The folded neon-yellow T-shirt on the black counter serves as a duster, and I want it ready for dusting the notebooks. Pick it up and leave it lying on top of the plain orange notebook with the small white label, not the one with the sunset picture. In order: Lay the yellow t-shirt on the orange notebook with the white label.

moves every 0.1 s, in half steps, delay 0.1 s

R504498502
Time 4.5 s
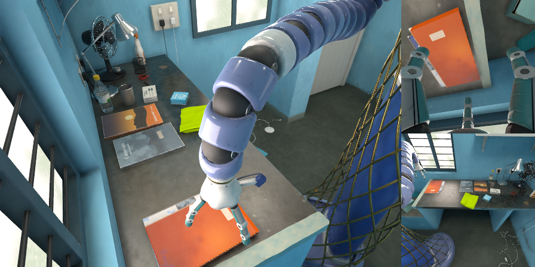C540 R503638329500600500466500406142t500418647i571541647m429541647e543549379

R504494500
R504486502e500488500
R504472502e500474500
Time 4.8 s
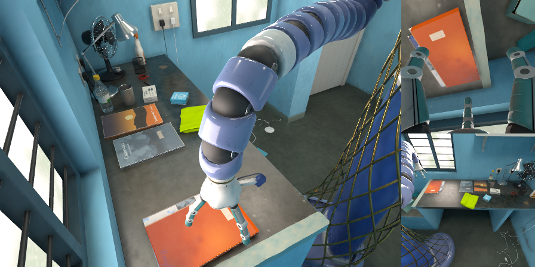C540 R503638329500600500466500406142t500418647i571541647m429541647e543549379

R504458502e500460500
R502444501e500448500
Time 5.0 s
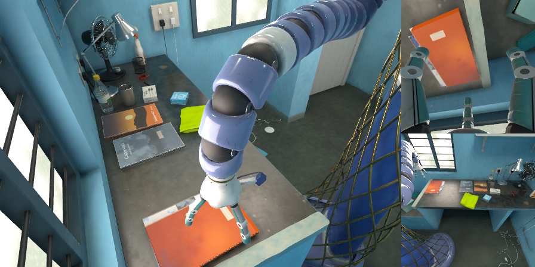C540 R503635329500600500466500406142t500418647i571541647m429541647e543546379

R502432501e500438500
R504430502e500434500
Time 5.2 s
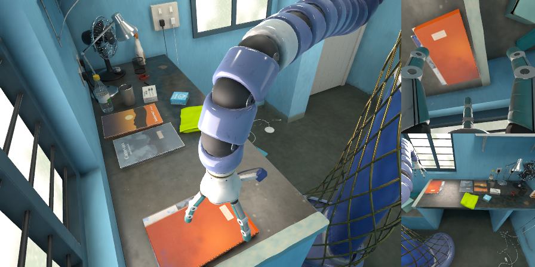C540 R503632329500600500466500406142t500418647i571541647m429541647e543544379

R504434500e500438500
R504436502e500440500
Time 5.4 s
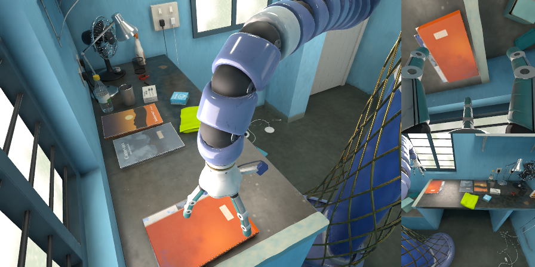C540 R503626329500600500466500406142t500418647i571541647m429541647e543538379

R504438502e500442500
R504442502e500444500
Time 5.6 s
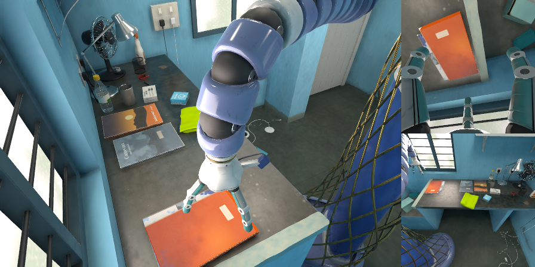C540 R503621329500600500466500406142t500418647i571541647m429541647e543533379

R504446502e500448500
R504448502e500450500
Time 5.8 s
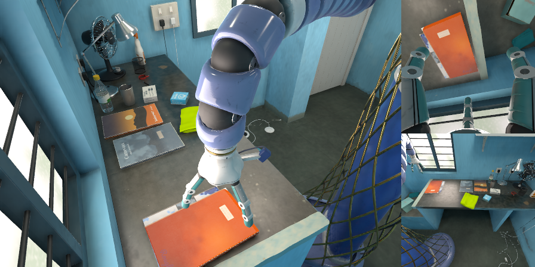C540 R503616329500600500466500406142t500418647i571541647m429541647e543526379

R504450502e500452500
R504452502e500454500
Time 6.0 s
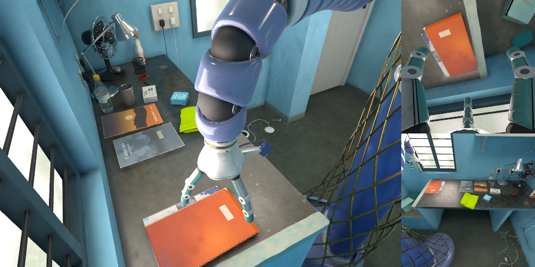C540 R503613329500600500466500406142t500418647i571541647m429541647e543524379

R502452501e500454500
R502448501e500450500
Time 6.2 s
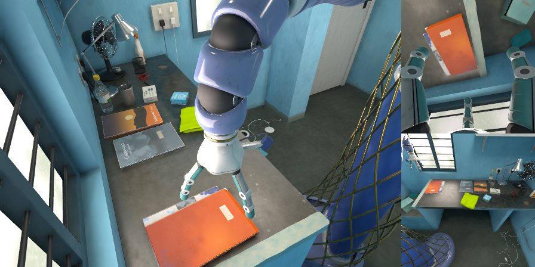C540 R503609329500600500466500406142t500418647i571541647m429541647e543521379

R504444500e500448500
R504442500e500444500
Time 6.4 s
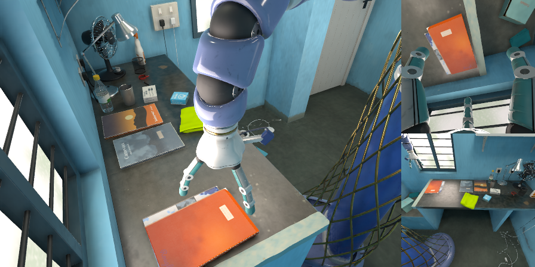C540 R503605329500600500466500406142t500418647i571541647m429541647e543517379

R504442502e500442500
R504446502e500446500
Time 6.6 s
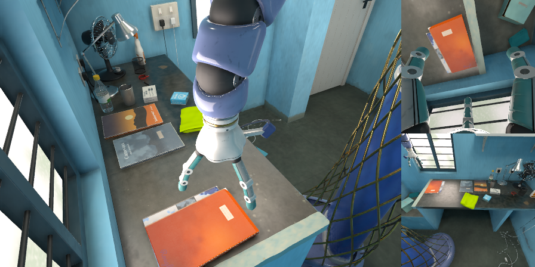C540 R503601329500600500466500406142t500418647i571541647m429541647e543512379

R504456502e501454498
R504470502e501468498
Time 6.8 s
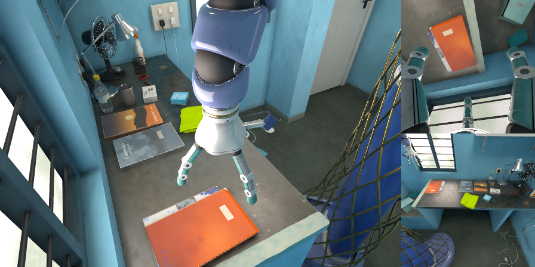C540 R503596329500600500466500406142t500418647i571541647m429541647e543508379

Re500482500
hold
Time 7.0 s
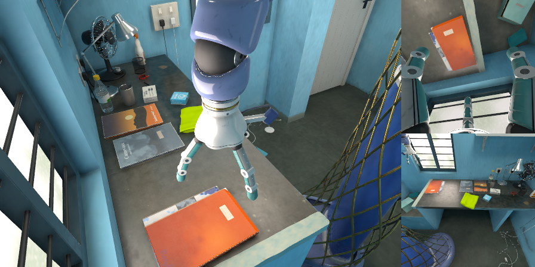C540 R503593329500600500466500406142t500418647i571541647m429541647e543505379

hold
hold
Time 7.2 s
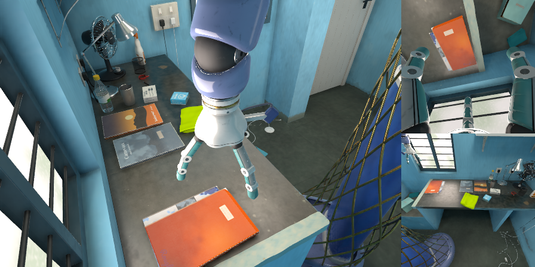C540 R503593329500600500466500406142t500418647i571541647m429541647e543504379

hold
hold
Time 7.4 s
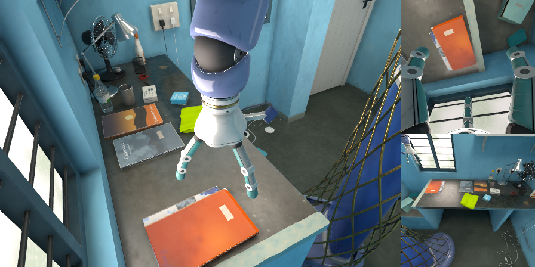C540 R503593329500600500466500406142t500418647i571541647m429541647e543504379

R491504518t500501500
R475512537i499500500m501500500
R458522562499498502500t500505502i493496503m507496503
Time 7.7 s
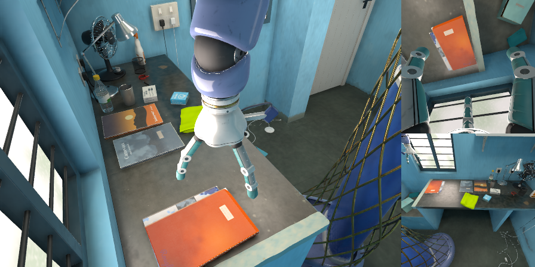C540 R502593330500600500466500406142t500419647i571541647m429541647e542503380

R448530579t500503500i497499500m503499500
R440536600500496500500t500508502i490494503m510494503
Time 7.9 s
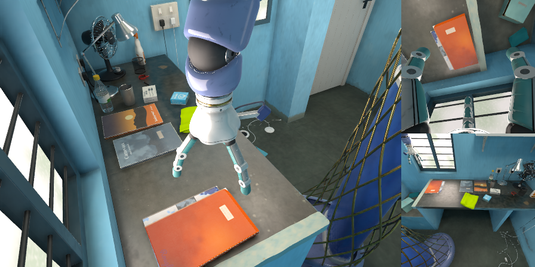C540 R498595335500600500466500406140t500421648i567539648m433539648e539502383

R435534609t500501499i500500499m500500499
R435538618t500506501i491495502m509495502
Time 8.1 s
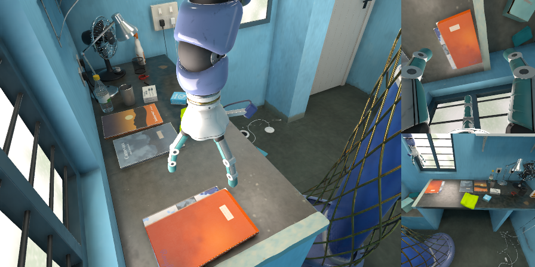C540 R493599343500600500467500405132t500425648i563537649m437537649e534501388

R437540618500498500500t500499499i502501498m498501498
R443544624502496501500t500506501i492495501m508495501
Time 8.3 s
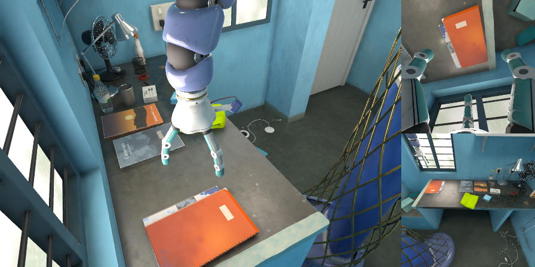C540 R488601349500600500468500405130t500426648i563536649m437536649e532500391

R445544625t500499499i504502498m496502498
R451544627500496500500t500505500i496497500m504497500
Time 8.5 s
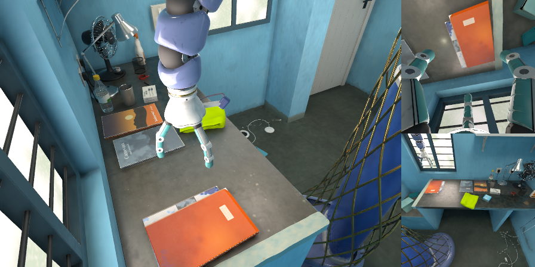C540 R483605359500600500469500405126t500427648i561535649m439535649e528500397

R454544629t500498499i505503498m495503498
R456542630500496500500t500504500i496498500m504498500
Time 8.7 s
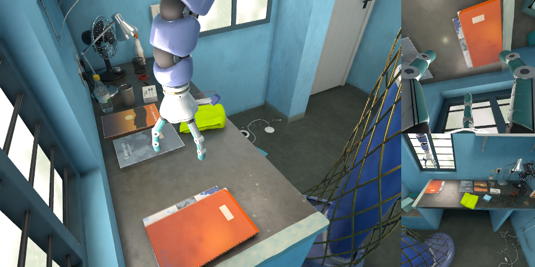C540 R479609369500600500470500405124t500429648i560535648m440535648e523501402

R462544631t500499499i503502499m497502499
R467544631502496501500t500504500i496498500m504498500
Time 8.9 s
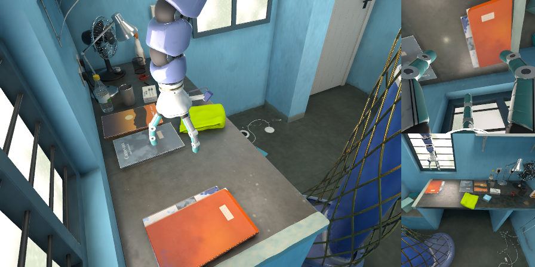C540 R475612379500600499470500404124t500430648i560535648m440535648e519501409

R470544633t500499499i503501499m497501499
R477546633t500505500i495497500m505497500
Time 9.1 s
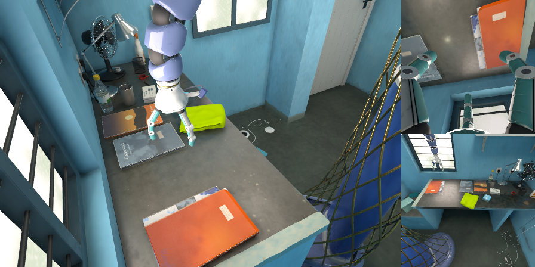C540 R471617392500600500472500404121t500432647i559534648m441534648e514502419

R480546635500496500500t500501499i500500499m500500499
R483546634t500507501i491495501m509495501
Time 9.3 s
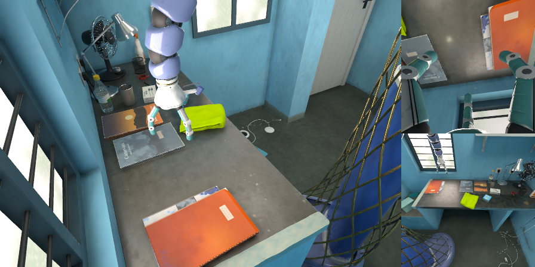C540 R469621403500600500472500404118t500433647i558533647m442533647e511504426

R491548632t500500499i500500499m500500499
R497544619502498501500t500505501i493496501m507496501
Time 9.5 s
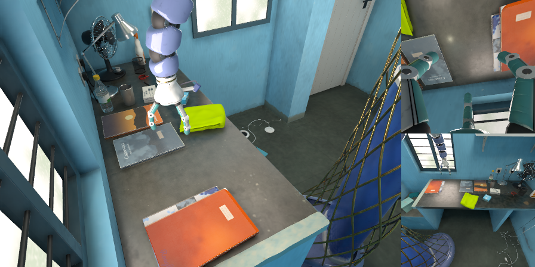C540 R467624411500600499473499404114t500435647i556532647m443532647e510504430

R498536599t500498499i503502499m497502499
R501532588502498501500t500499500i501501499m499501499
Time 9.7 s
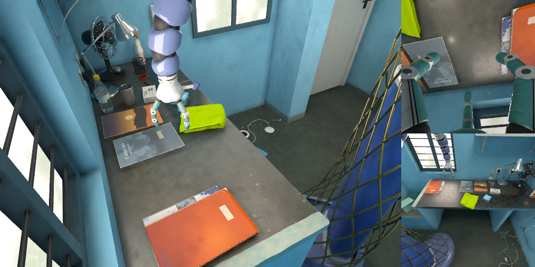C540 R467628421500600499474500403110t500436647i554531647m446531647e507506437

R504534587
R506540597500496500500
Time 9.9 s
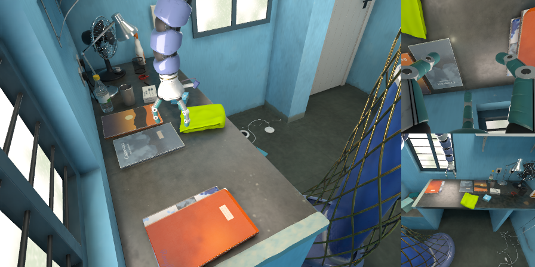C540 R466631430500600500475500403112t500435647i555532647m445532647e505508444

R510546610t500503500i498499500m502499500
R519554630502496501500t500508500i492495501m508495501
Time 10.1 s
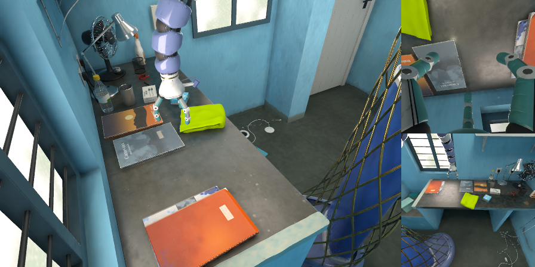C540 R466633435500600500475500403112t500435647i555532646m445532646e505509447

R524558637502496501500t500503500i497498501m503498501
R529558632t500511500i486492500m514492500
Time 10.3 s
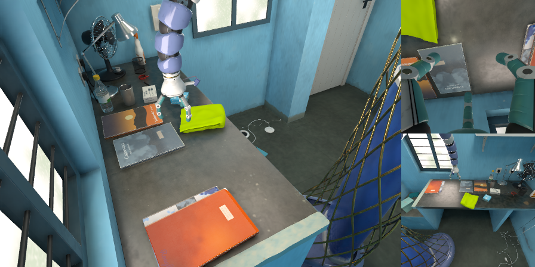C540 R467637445500600499476499403106t500439647i553531647m447531647e505512455

R531558627502496501500t500499500i500500499m500500499
R536558622t500506500i489494499m511494499e523554585
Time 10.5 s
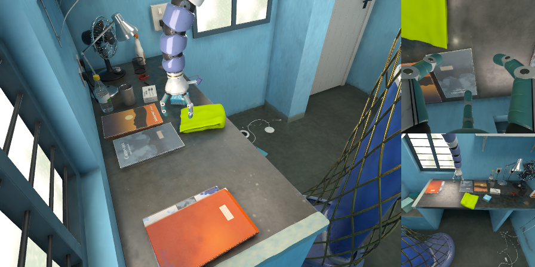C540 R469643458500600499477499403091t500445647i546526647m454526647e507518467

R537560619t500499500i504502500m496502500e536562571
R543564617502498501500i504502500m496502500e548572557
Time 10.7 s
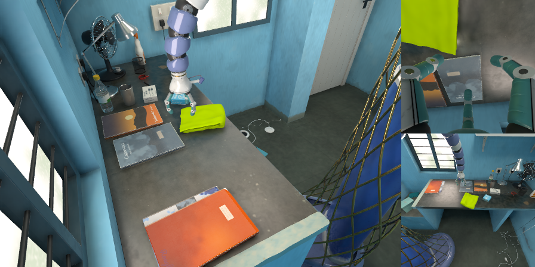C540 R471647466500600499478499402091t500444647i545526647m455526647e507520470

R550566616502496501500e550576552
R554570616e542570559
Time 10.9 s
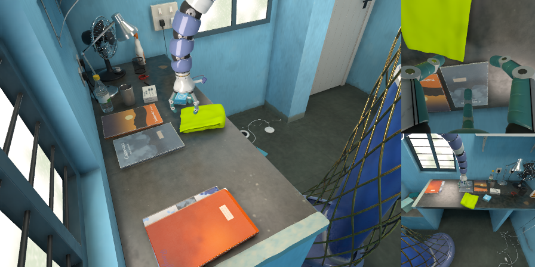C540 R475653477500600499479499402094t500444647i547527647m452527647e513528478

R558570609
R560572596502498501500
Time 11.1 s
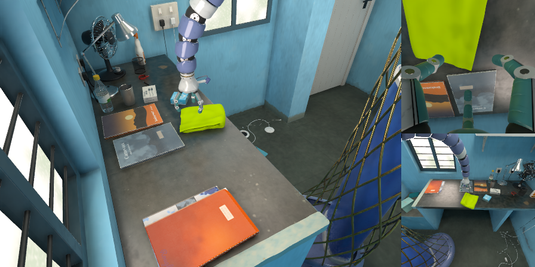C540 R479659487500600499480499402096t500444647i549528647m451528647e516533484

R557568579
R555564560e518552540
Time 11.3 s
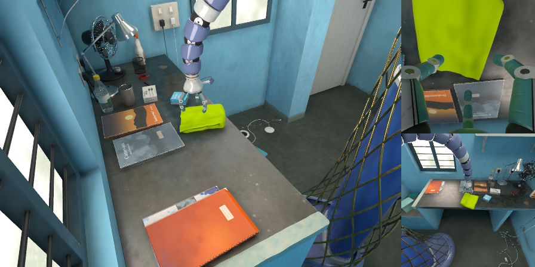C540 R482663493500600499480499402097t500444647i549528647m451528647e516535487

R545554544502498501500e521548521
R535542528
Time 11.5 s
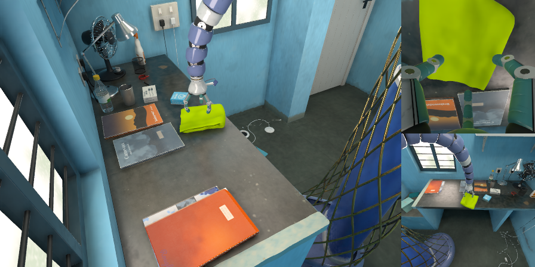C540 R487669498500600499481499402097t500444647i549528647m451528647e517539491

R525532517
R516520508
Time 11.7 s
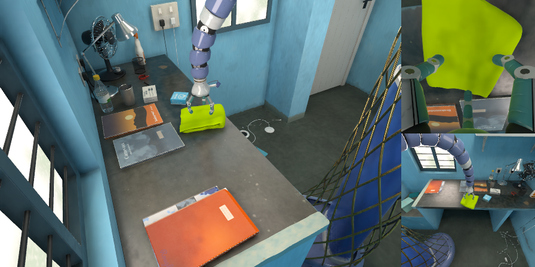C540 R490673501500600499481499402097t500444647i549528647m451528647e519543492

hold
R504502500
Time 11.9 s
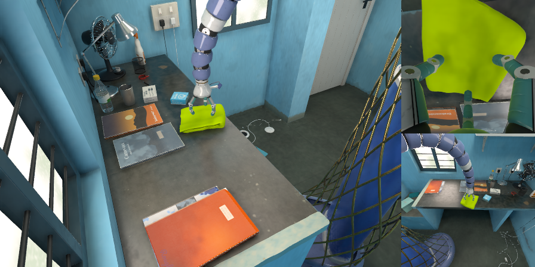C540 R491675502500600500482500402097t500444647i549528647m451528647e519544493

hold
hold
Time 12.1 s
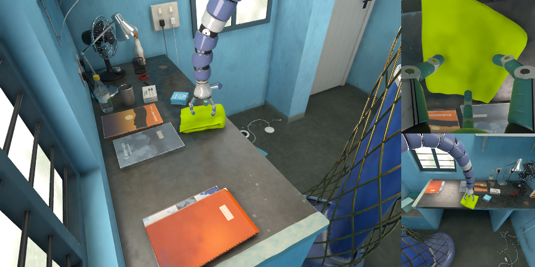C540 R492676503500600500482500402097t500444647i549528647m451528647e519545493

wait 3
R502496496
hold
hold
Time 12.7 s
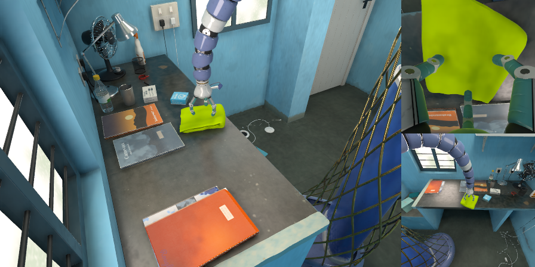C540 R492675502500600500482500402097t500444647i549528647m451528647e519545493

R503498499
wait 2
R503504499
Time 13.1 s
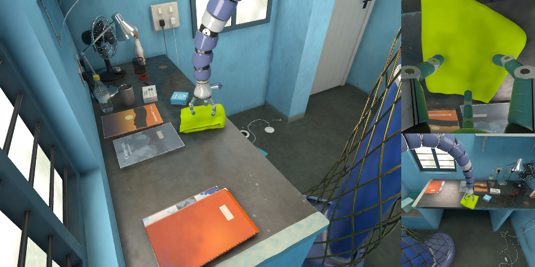C540 R492675502500600500482500402097t500444647i549528647m451528647e519545493

R501520498
R501536498
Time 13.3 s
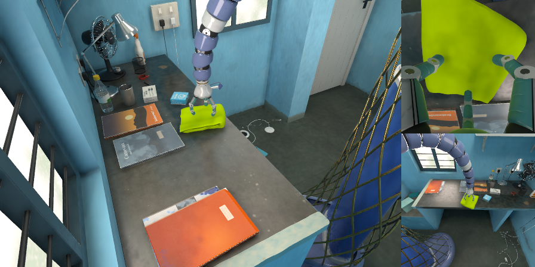C540 R492676502500600500482500402097t500444647i549528647m451528647e519545493

R501542498
R501538498
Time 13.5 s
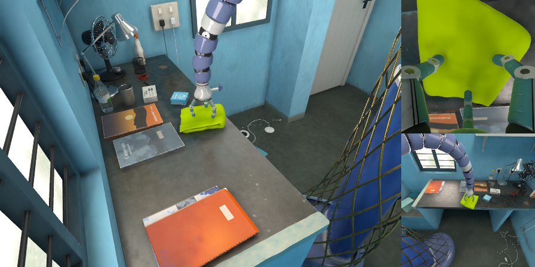C540 R492679503500600500482500402097t500444647i549528647m451528647e518547493

R501528498
R502522496
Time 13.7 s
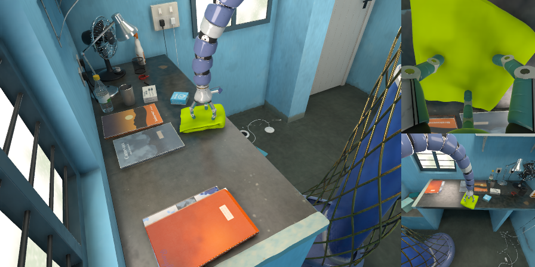C540 R492683502500600500482500402097t500444647i549528647m451528647e516551493

R503516499
Rt500505500i496498500m504498500
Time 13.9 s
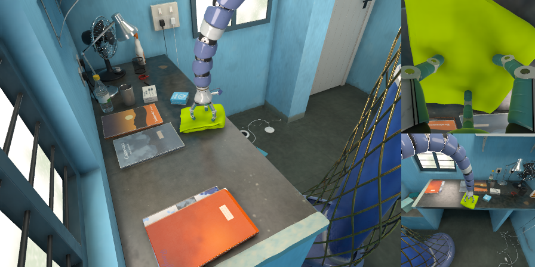C540 R492684502500600500481500402097t500444647i549528647m451528647e516551493

hold
Ri495498500m504498500
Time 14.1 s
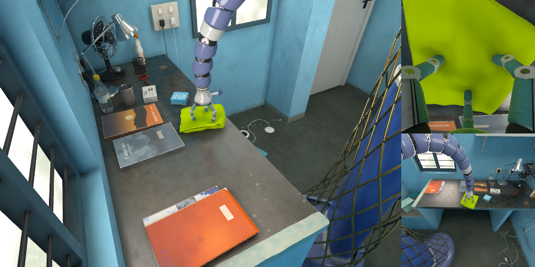C540 R492684502500600500482500402093t500446647i548527646m453527647e516552493

Rt500509499i487493499m512493499
Rt500523496i470483494m529483494
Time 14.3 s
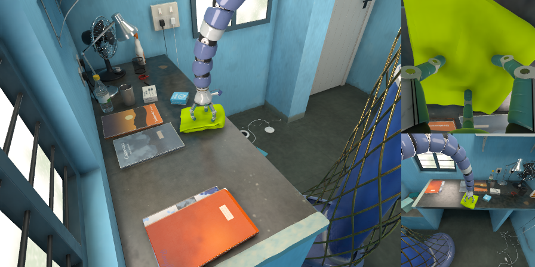C540 R492684502500600500482500402087t500448647i545526646m456526646e516552493

Rt500534491i459476485m541477485
Rt500532491i465480485m535480485
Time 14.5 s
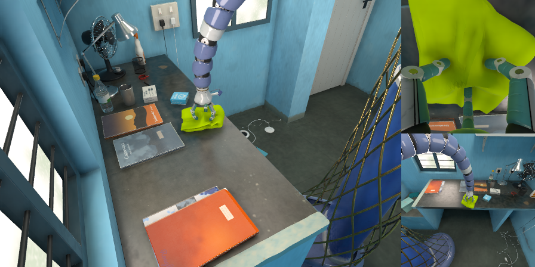C540 R492685502500600500482500402055t500461645i530517644m471517644e516552493

R503502499t500519495i482490493m517490493
R503502499t500507501i495498502m504498502
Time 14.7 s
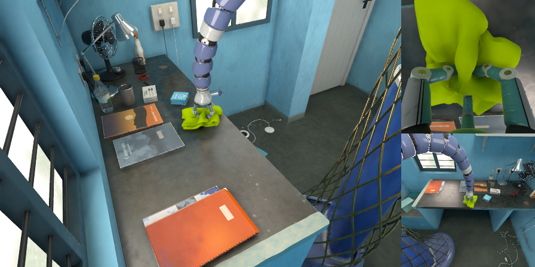C540 R492685502500600500482500402020t500478640i515507638m486507638e516553493

Rt500501503i499501504m500501504
Ri500501503m499501503
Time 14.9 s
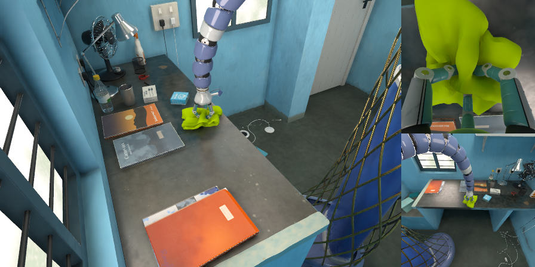C540 R492685503500600500482500402023t500478643i516509641m485508641e516553493

Rt500503501i499500502m501500502
Rt500503500i499499501m501500501
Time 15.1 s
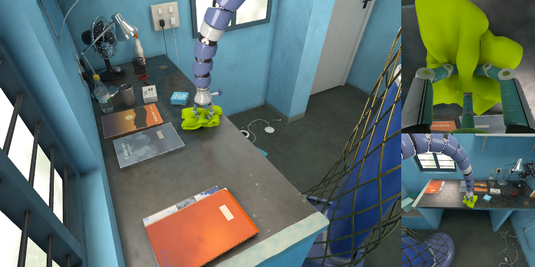C540 R492685502500600500482500402025t500478644i517510644m483509644e516553493

Rt500496502i504502502m496503502
Rt500488502i512507502m488507502
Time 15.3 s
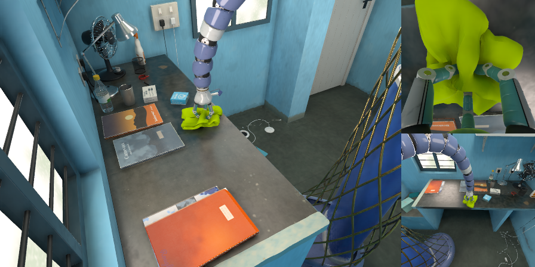C540 R491685502500600500482500402025t500478645i517510644m483510644e516552493

Rt500484502i516509502m484509502
Rt500484502i515508502m485509502
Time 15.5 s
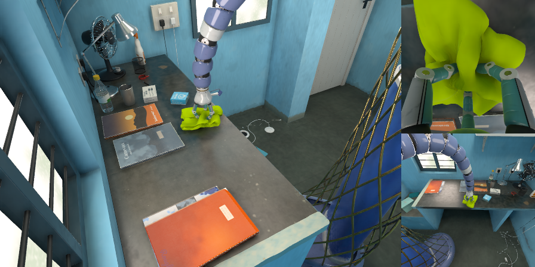C540 R491685502500600500482500402043t500470646i526515645m475514646e516553493

Rt500487501i512506501m488508501
Rt500490501i509504501m490506501
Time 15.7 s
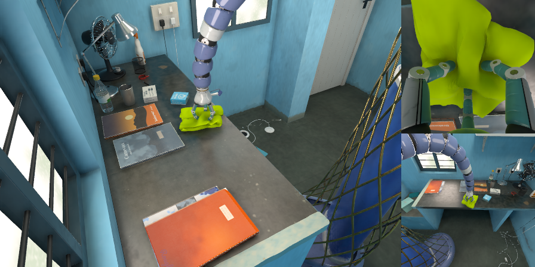C540 R491685502500600500482500402058t500462646i532519646m468518646e516553493

Ri507503501m492505501
Rt500502501i499499501m501500501
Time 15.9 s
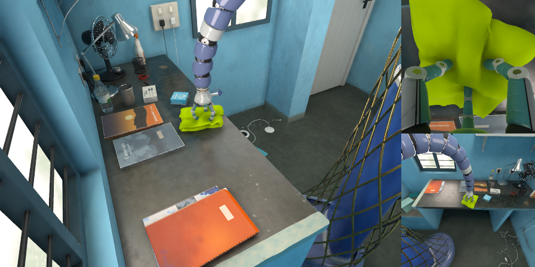C540 R491685502500600500482500402064t500459646i535520646m466520646e516553493

Rt500504500i497498500m503498500
Rt500512500i490494500m510494500
Rt500512500i490494500m510494500
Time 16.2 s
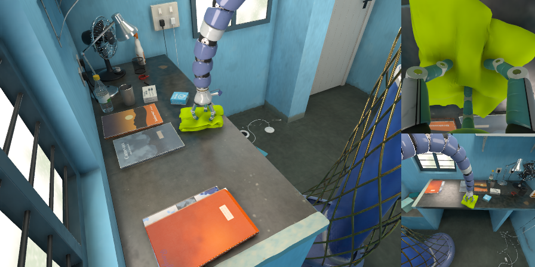C540 R491685502500600500482500402062t500461647i534520646m467519646e516552493

Rt500512500i490494500m510494500
Rt500513500i490494500m510494500
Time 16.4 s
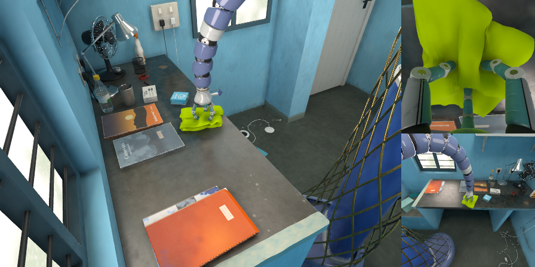C540 R491685502500600500482500402049t500468647i529517646m472516646e516552493

Rt500506500i496498500m504498500
Rt500501499i495497500m505497500
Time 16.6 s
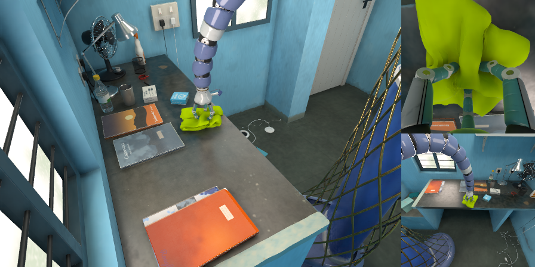C540 R491685502500600500482500402039t500474647i525514647m476514647e516552493

Ri495497500m505497500
R504504500
R504502500t500502500i497498499m503498499
R504504500t500515494i481489490m519489490
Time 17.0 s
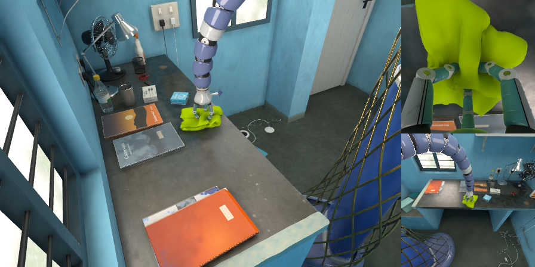C540 R491684502500600500482500402036t500474647i523513648m478512648e516552493

Rt500527487i468481479m532482478
Rt500531481i463479471m537479470
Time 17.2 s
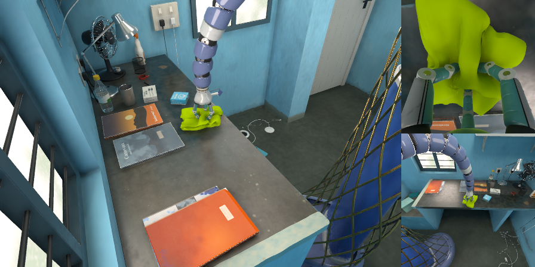C540 R491684502500600500482500402029t500477646i520512646m482510646e516552493

Rt500526485i468482475m532482474
hold
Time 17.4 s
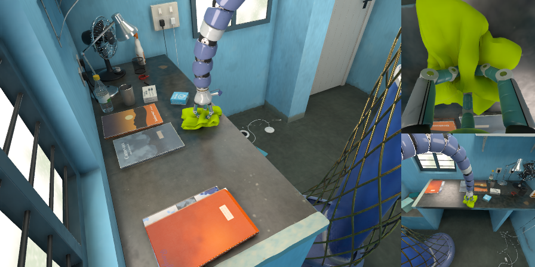C540 R492685502500600500482500402015t500484643i514508643m487507643e516552493

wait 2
R498484499e508490493
R494466499e517482484
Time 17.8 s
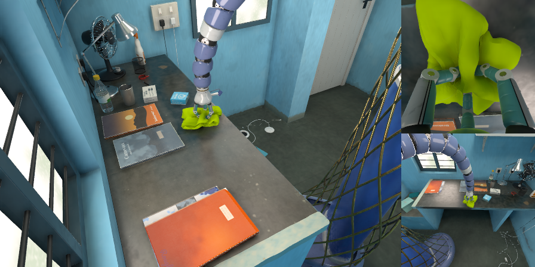C540 R492685502500600500482500402014t500485643i514507643m487506643e516552493

R484440497
R476418495
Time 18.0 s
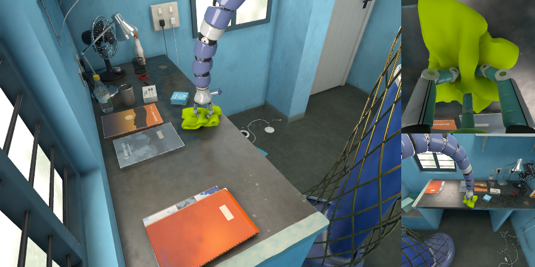C540 R491682502500600500482500402013t500485643i514507643m487506643e518550492

R463396489
R453382481501500498500
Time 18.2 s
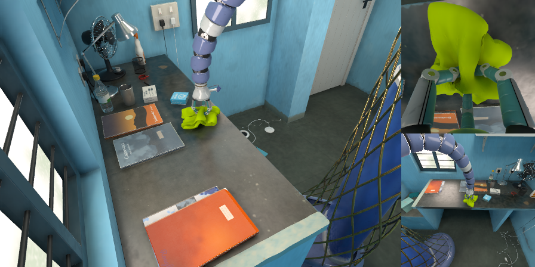C540 R489675502500600500482500402013t500485643i514507643m487505643e519544491

R444386477
R445398475t500523486
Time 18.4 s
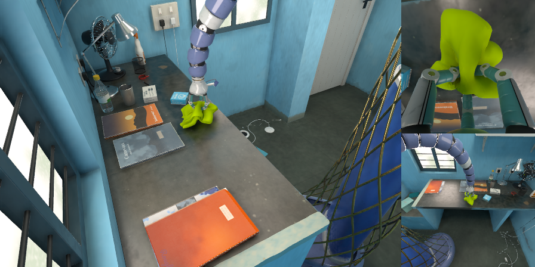C540 R486668501499600499482499402013t500485643i514507643m488505643e519541490

R450418475
R462440477
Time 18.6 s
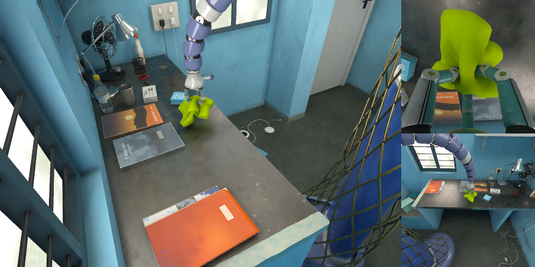C540 R481660500500600500482500402013t500485643i514507643m488505643e519535488

R474462485m531484475
R488480492
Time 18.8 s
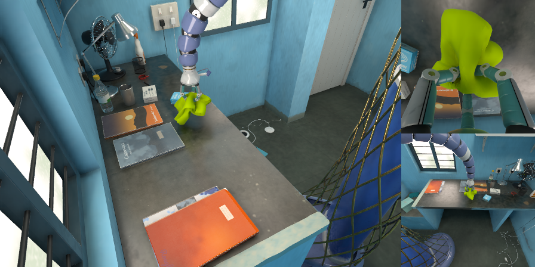C540 R477654498500600500482500402013t500485643i514507643m488505643e518532486

hold
hold
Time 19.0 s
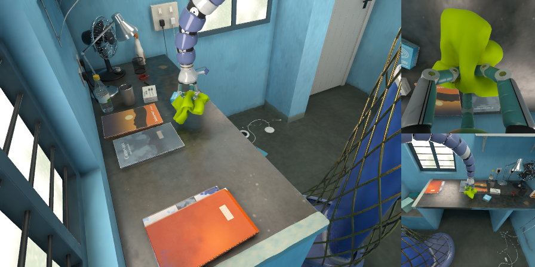C540 R476652497500600500482500402013t500485643i514507643m488505643e517530485

hold
hold
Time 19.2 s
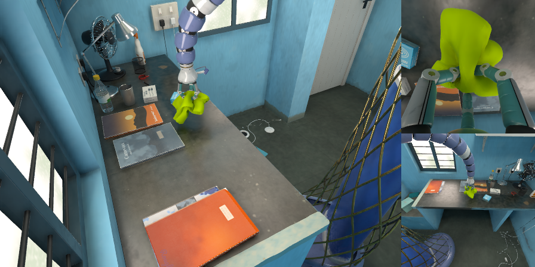C540 R476652497500600500482500402013t500485643i514507643m488505643e517530484

hold
hold
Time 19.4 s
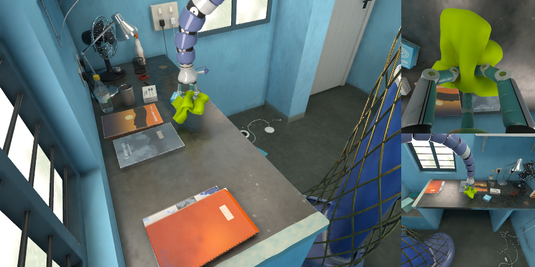C540 R476652497500600500482500402013t500485643i514507643m488505643e517530484

hold
hold
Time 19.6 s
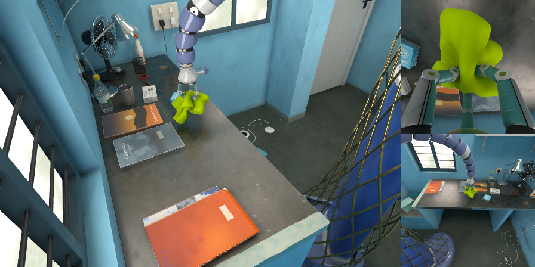C540 R476652497500600500482500402013t500485643i514507643m488505643e517530484

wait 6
R495494479499498502500
R487492458501496503500
R479488429501494503500
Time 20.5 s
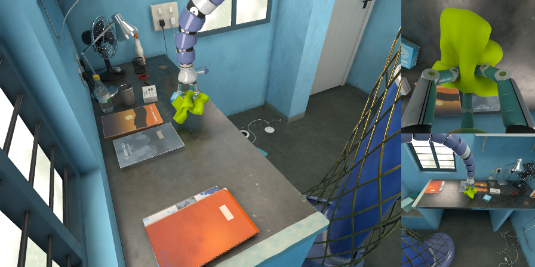C540 R476652496500600500482500402013t500485643i514507643m488505643e517530484

R474486409501492503500
R471482387500492504500
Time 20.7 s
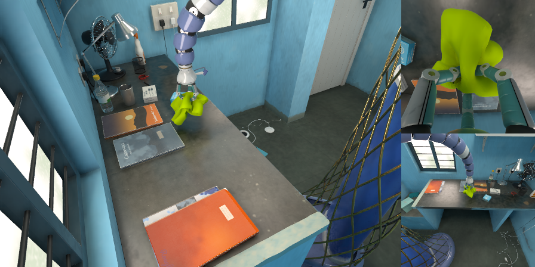C540 R473651490499600500484500401013t500485643i514507643m488505643e516529478

R469482373500490504500e486494411
R471482363498490504500e491494404
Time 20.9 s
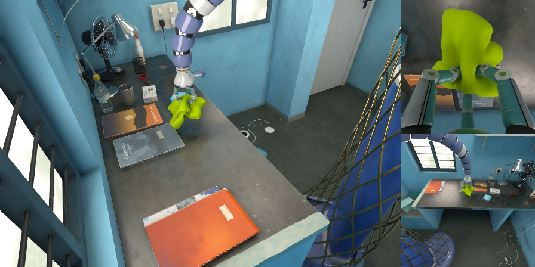C540 R472650484499600500486500401013t500485643i514507643m488505643e516529475

R474482358498488504500
R479484356498488504500
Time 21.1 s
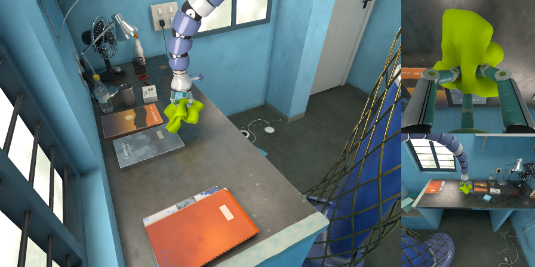C540 R469649473498600500488500401013t500485643i514507643m487505643e515528468

R484488356498488504500
R489490354498488504500
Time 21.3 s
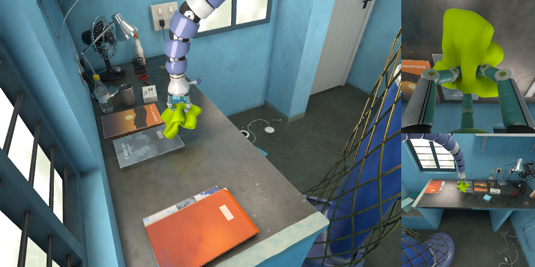C540 R467647462497600500492499400013t500485643i514507643m487505643e514528460

R495492357498488504500e507506401
R499494357498490504500
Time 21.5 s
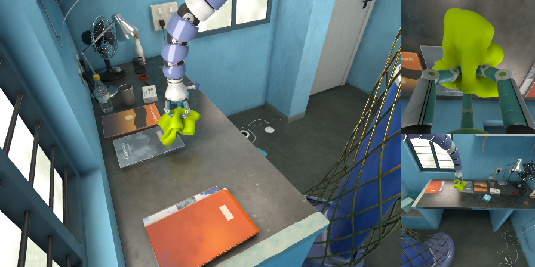C540 R466647450496600499495499400013t500485643i513507643m487505643e514527452

R505496355498490504500
R509498355497490505500
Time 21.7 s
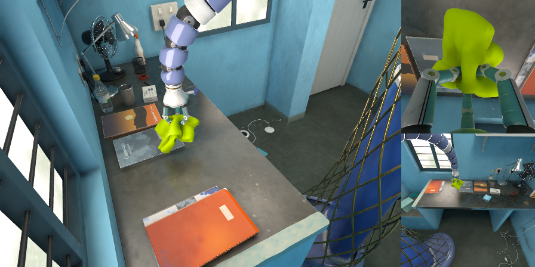C540 R465646438496600499498499400013t500485643i513507643m487505643e515528443

R512498354497488505500
R518496355496488504500e525512408
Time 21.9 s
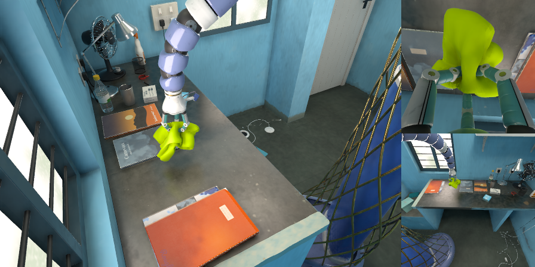C540 R466646424494600498501499400013t500485643i513507643m487505643e517529432

R522496357496488503500
R526496357496490503500
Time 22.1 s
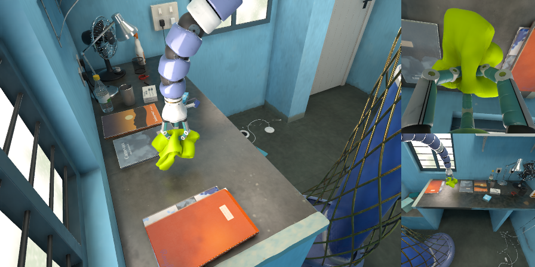C540 R467646415494600498504498400013t500485643i513507643m487505643e518529428

R530498359498490504500
R536500359496490503500
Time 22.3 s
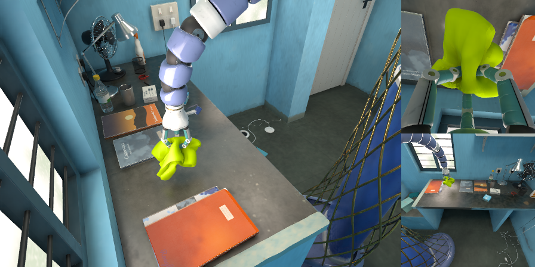C540 R469646401493600497508497400013t500485643i513508643m487505643e522531416

R541500362496488503500e542522416
R546500362496488504500
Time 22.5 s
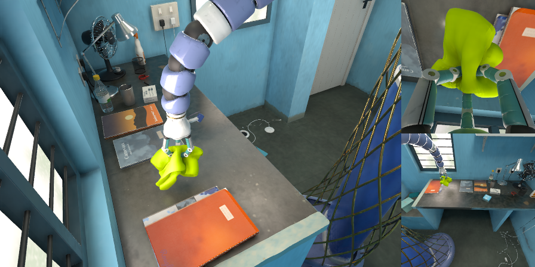C540 R471646392492600496510497401013t500485643i513508643m487504643e524532413

R549500364496490504500
R551506365495490506500
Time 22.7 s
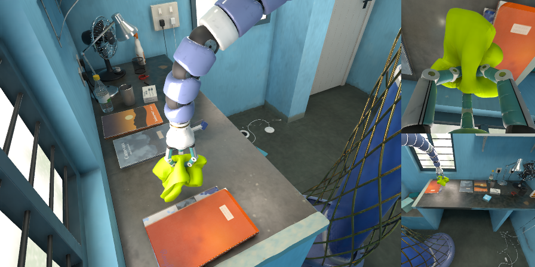C540 R475646378492600495514496401013t500485643i513508643m487504643e529535403

R555518371495490506500
R558536377492490507500
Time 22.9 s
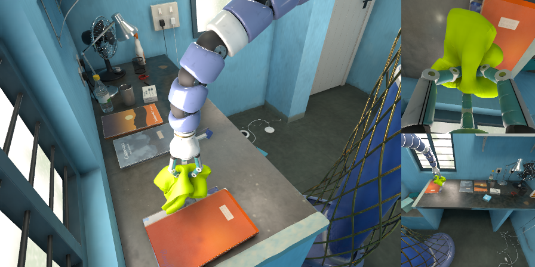C540 R478647370491599494516495401013t500485643i512508643m487504643e531536400

R555554389488490510500
R542572416487494513500e551578465
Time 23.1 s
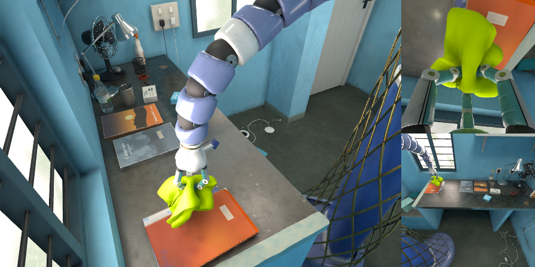C540 R482649360490599492519495402013t500485643i512508643m486504643e535540394

R529590450486496515500
R520598478486498515500t500524485
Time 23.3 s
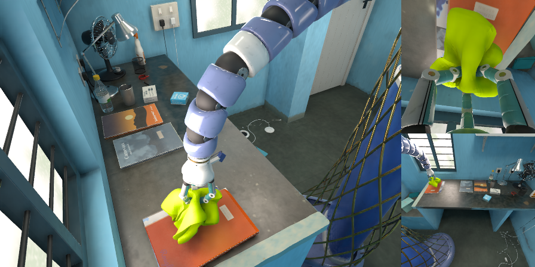C540 R487656350486598488521491403013t500485643i512508643m486504643e542550390

R510588494486498515500
R504576500487500513500
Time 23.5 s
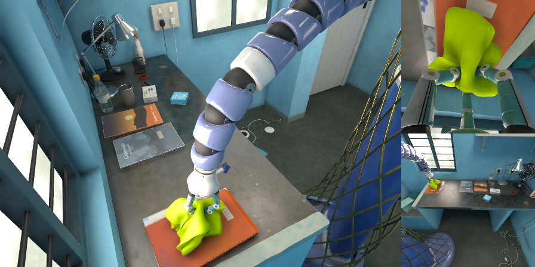C540 R488664348482597485522489403013t500486643i512508643m486504643e543556391

R502564505490500511500
R502550505491500509500
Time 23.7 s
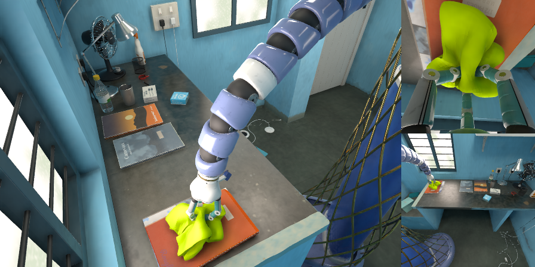C540 R488670348479596481523486404013t500486643i512508643m486504643e544561392

R500534504
R501518503
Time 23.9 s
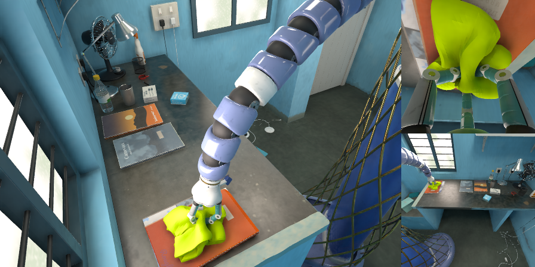C540 R488674348478596480523485404013t500486643i512508643m486504643e545563393

R504510502498500504500
hold
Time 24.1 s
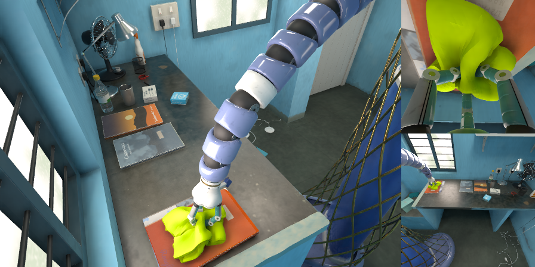C540 R488676348477595479523484404013t500486643i512508643m486505643e545565393

hold
hold
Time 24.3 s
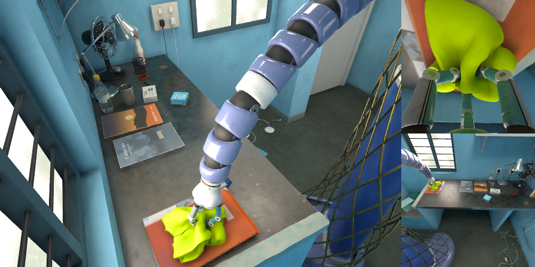C540 R488676348476595478523484404013t500486643i512508643m486505643e545565393

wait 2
R502496501500500500500t500520488i474483480m529486478
R502494501501500498500t500508496i487491492m516494491
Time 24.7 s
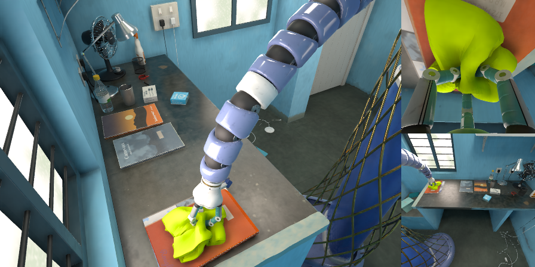C540 R488676348476595478523484404013t500486643i512508643m486505643e545565393

R503492504t500482503i513506503m489510502
R504492502t500487503i511505503m491509502
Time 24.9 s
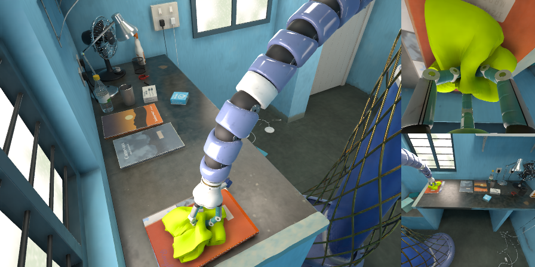C540 R488676348476595479523484404014t500485643i513509643m486505644e545565393

R504492502501500498500t500477502i522512502m479515502
R502490501t500491502i514507502m488509502
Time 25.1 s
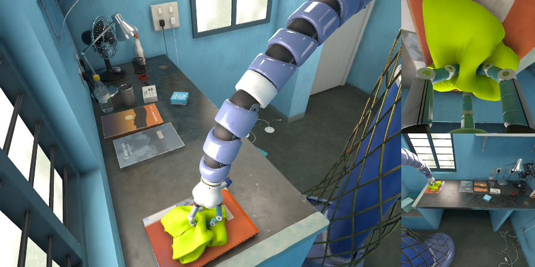C540 R488676349477595479523484404033t500474645i520512645m480511645e545564393

R502490501t500486500i516509500m485509500
R502490501t500480500i518510500m482510500
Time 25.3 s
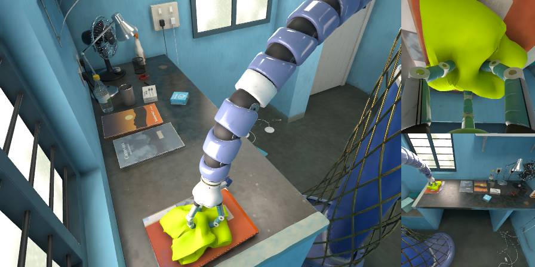C540 R488675349477595479523484404059t500463647i533519647m468519647e544563393

R504482502504500497500
R505472503504500496500
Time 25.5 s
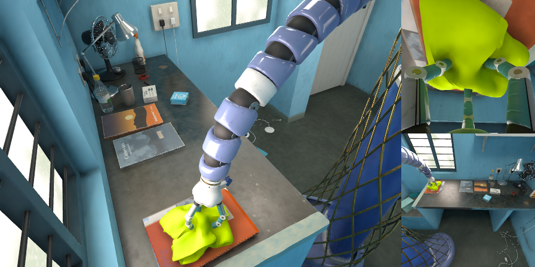C540 R488674349477595479523484404075t500454647i540523647m461523647e544563393

R507458504505500494500
R509444504509500491500e494446486
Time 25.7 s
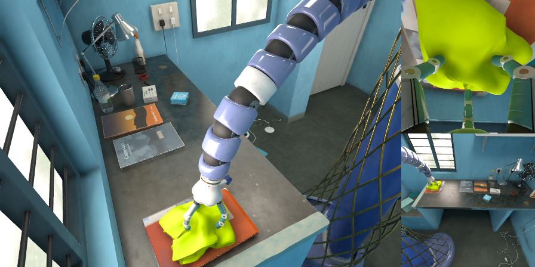C540 R488672349479596480523485404096t500444647i548528647m452528647e543559392

R510428507511500487500e492436485
R511414510514500485500
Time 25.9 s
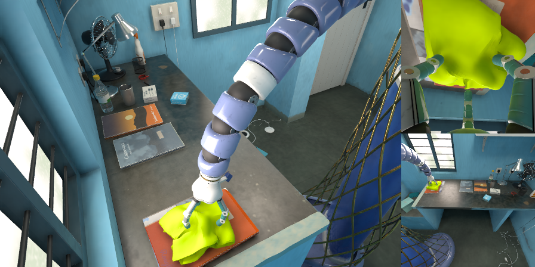C540 R489668349481597482523487404097t500444647i549528647m451528647e543553391

R511402510515500483500
R513400511518500482500
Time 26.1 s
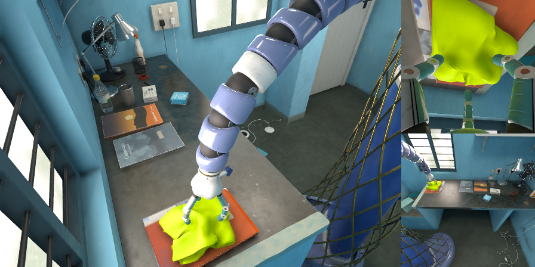C540 R489663350483597484522488403097t500444647i549528647m451528647e542550390

R512408512517500484500
R510416512514500485500
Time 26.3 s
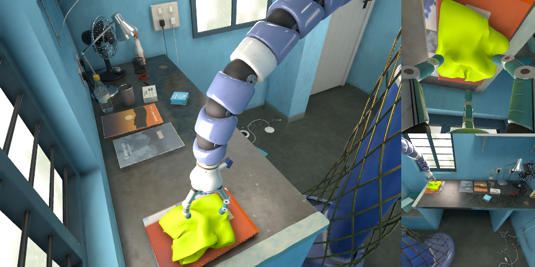C540 R491653351489599490522492403097t500444647i549528647m451528647e541540388

R508430511512500486500
R506448510510500489500
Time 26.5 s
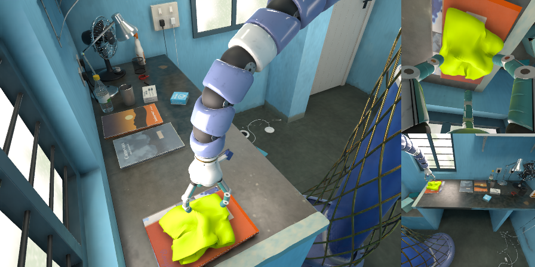C540 R492646352493599493522495403097t500444647i549528647m451528647e540535388

R505468507
hold
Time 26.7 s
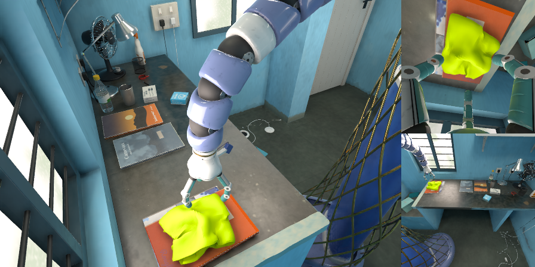C540 R492643352495600495522496402097t500444647i549528647m451528647e539534388

hold
hold
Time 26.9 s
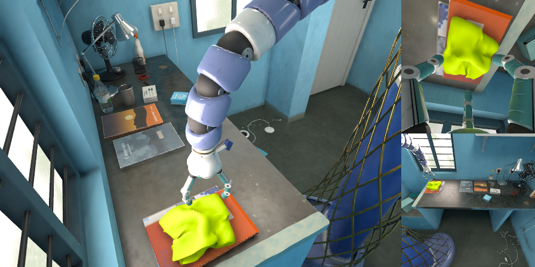C540 R492641353496600497522497402097t500444647i549528647m451528647e539533388

hold
hold
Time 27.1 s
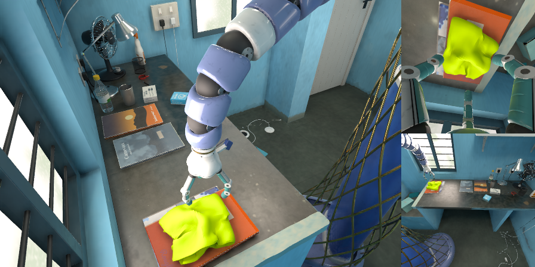C540 R492641353496600497522498402097t500444647i549528647m451528647e539533388

hold
R504498502
R505498503
hold
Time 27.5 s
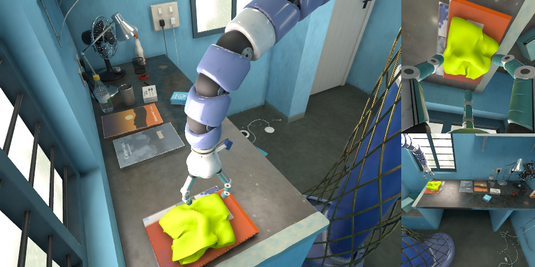C540 R492641353496600497522498402097t500444647i549528647m451528647e539533388

hold
hold
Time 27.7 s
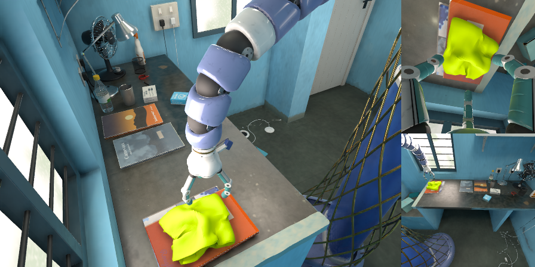C540 R493641353497600497522498402097t500444647i549528647m451528647e539532388

hold
hold
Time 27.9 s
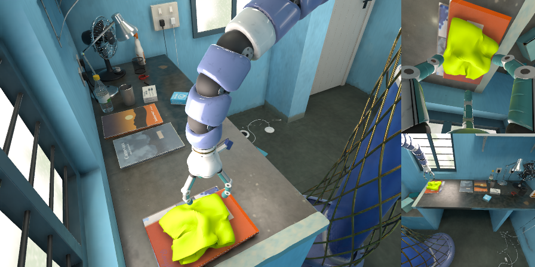C540 R493641353497600497522498402097t500444647i549528647m451528647e539532388

hold
hold
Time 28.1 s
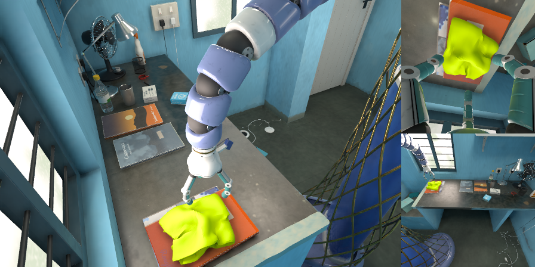C540 R493641353497600497522498402097t500444647i549528647m451528647e539532388

hold
hold
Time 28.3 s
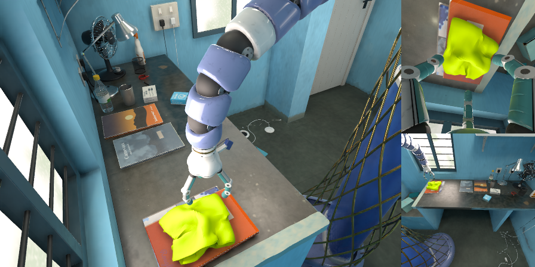C540 R493641353496600497522498402097t500444647i549528647m451528647e539532388

hold
hold
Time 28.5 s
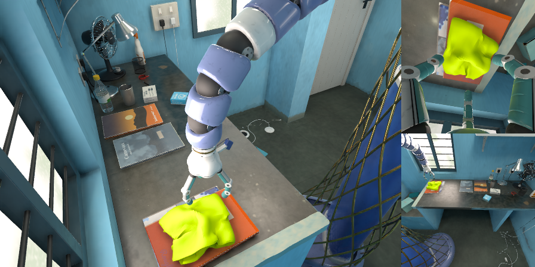C540 R493641353496600497522498402097t500444647i549528647m451528647e539532388

done
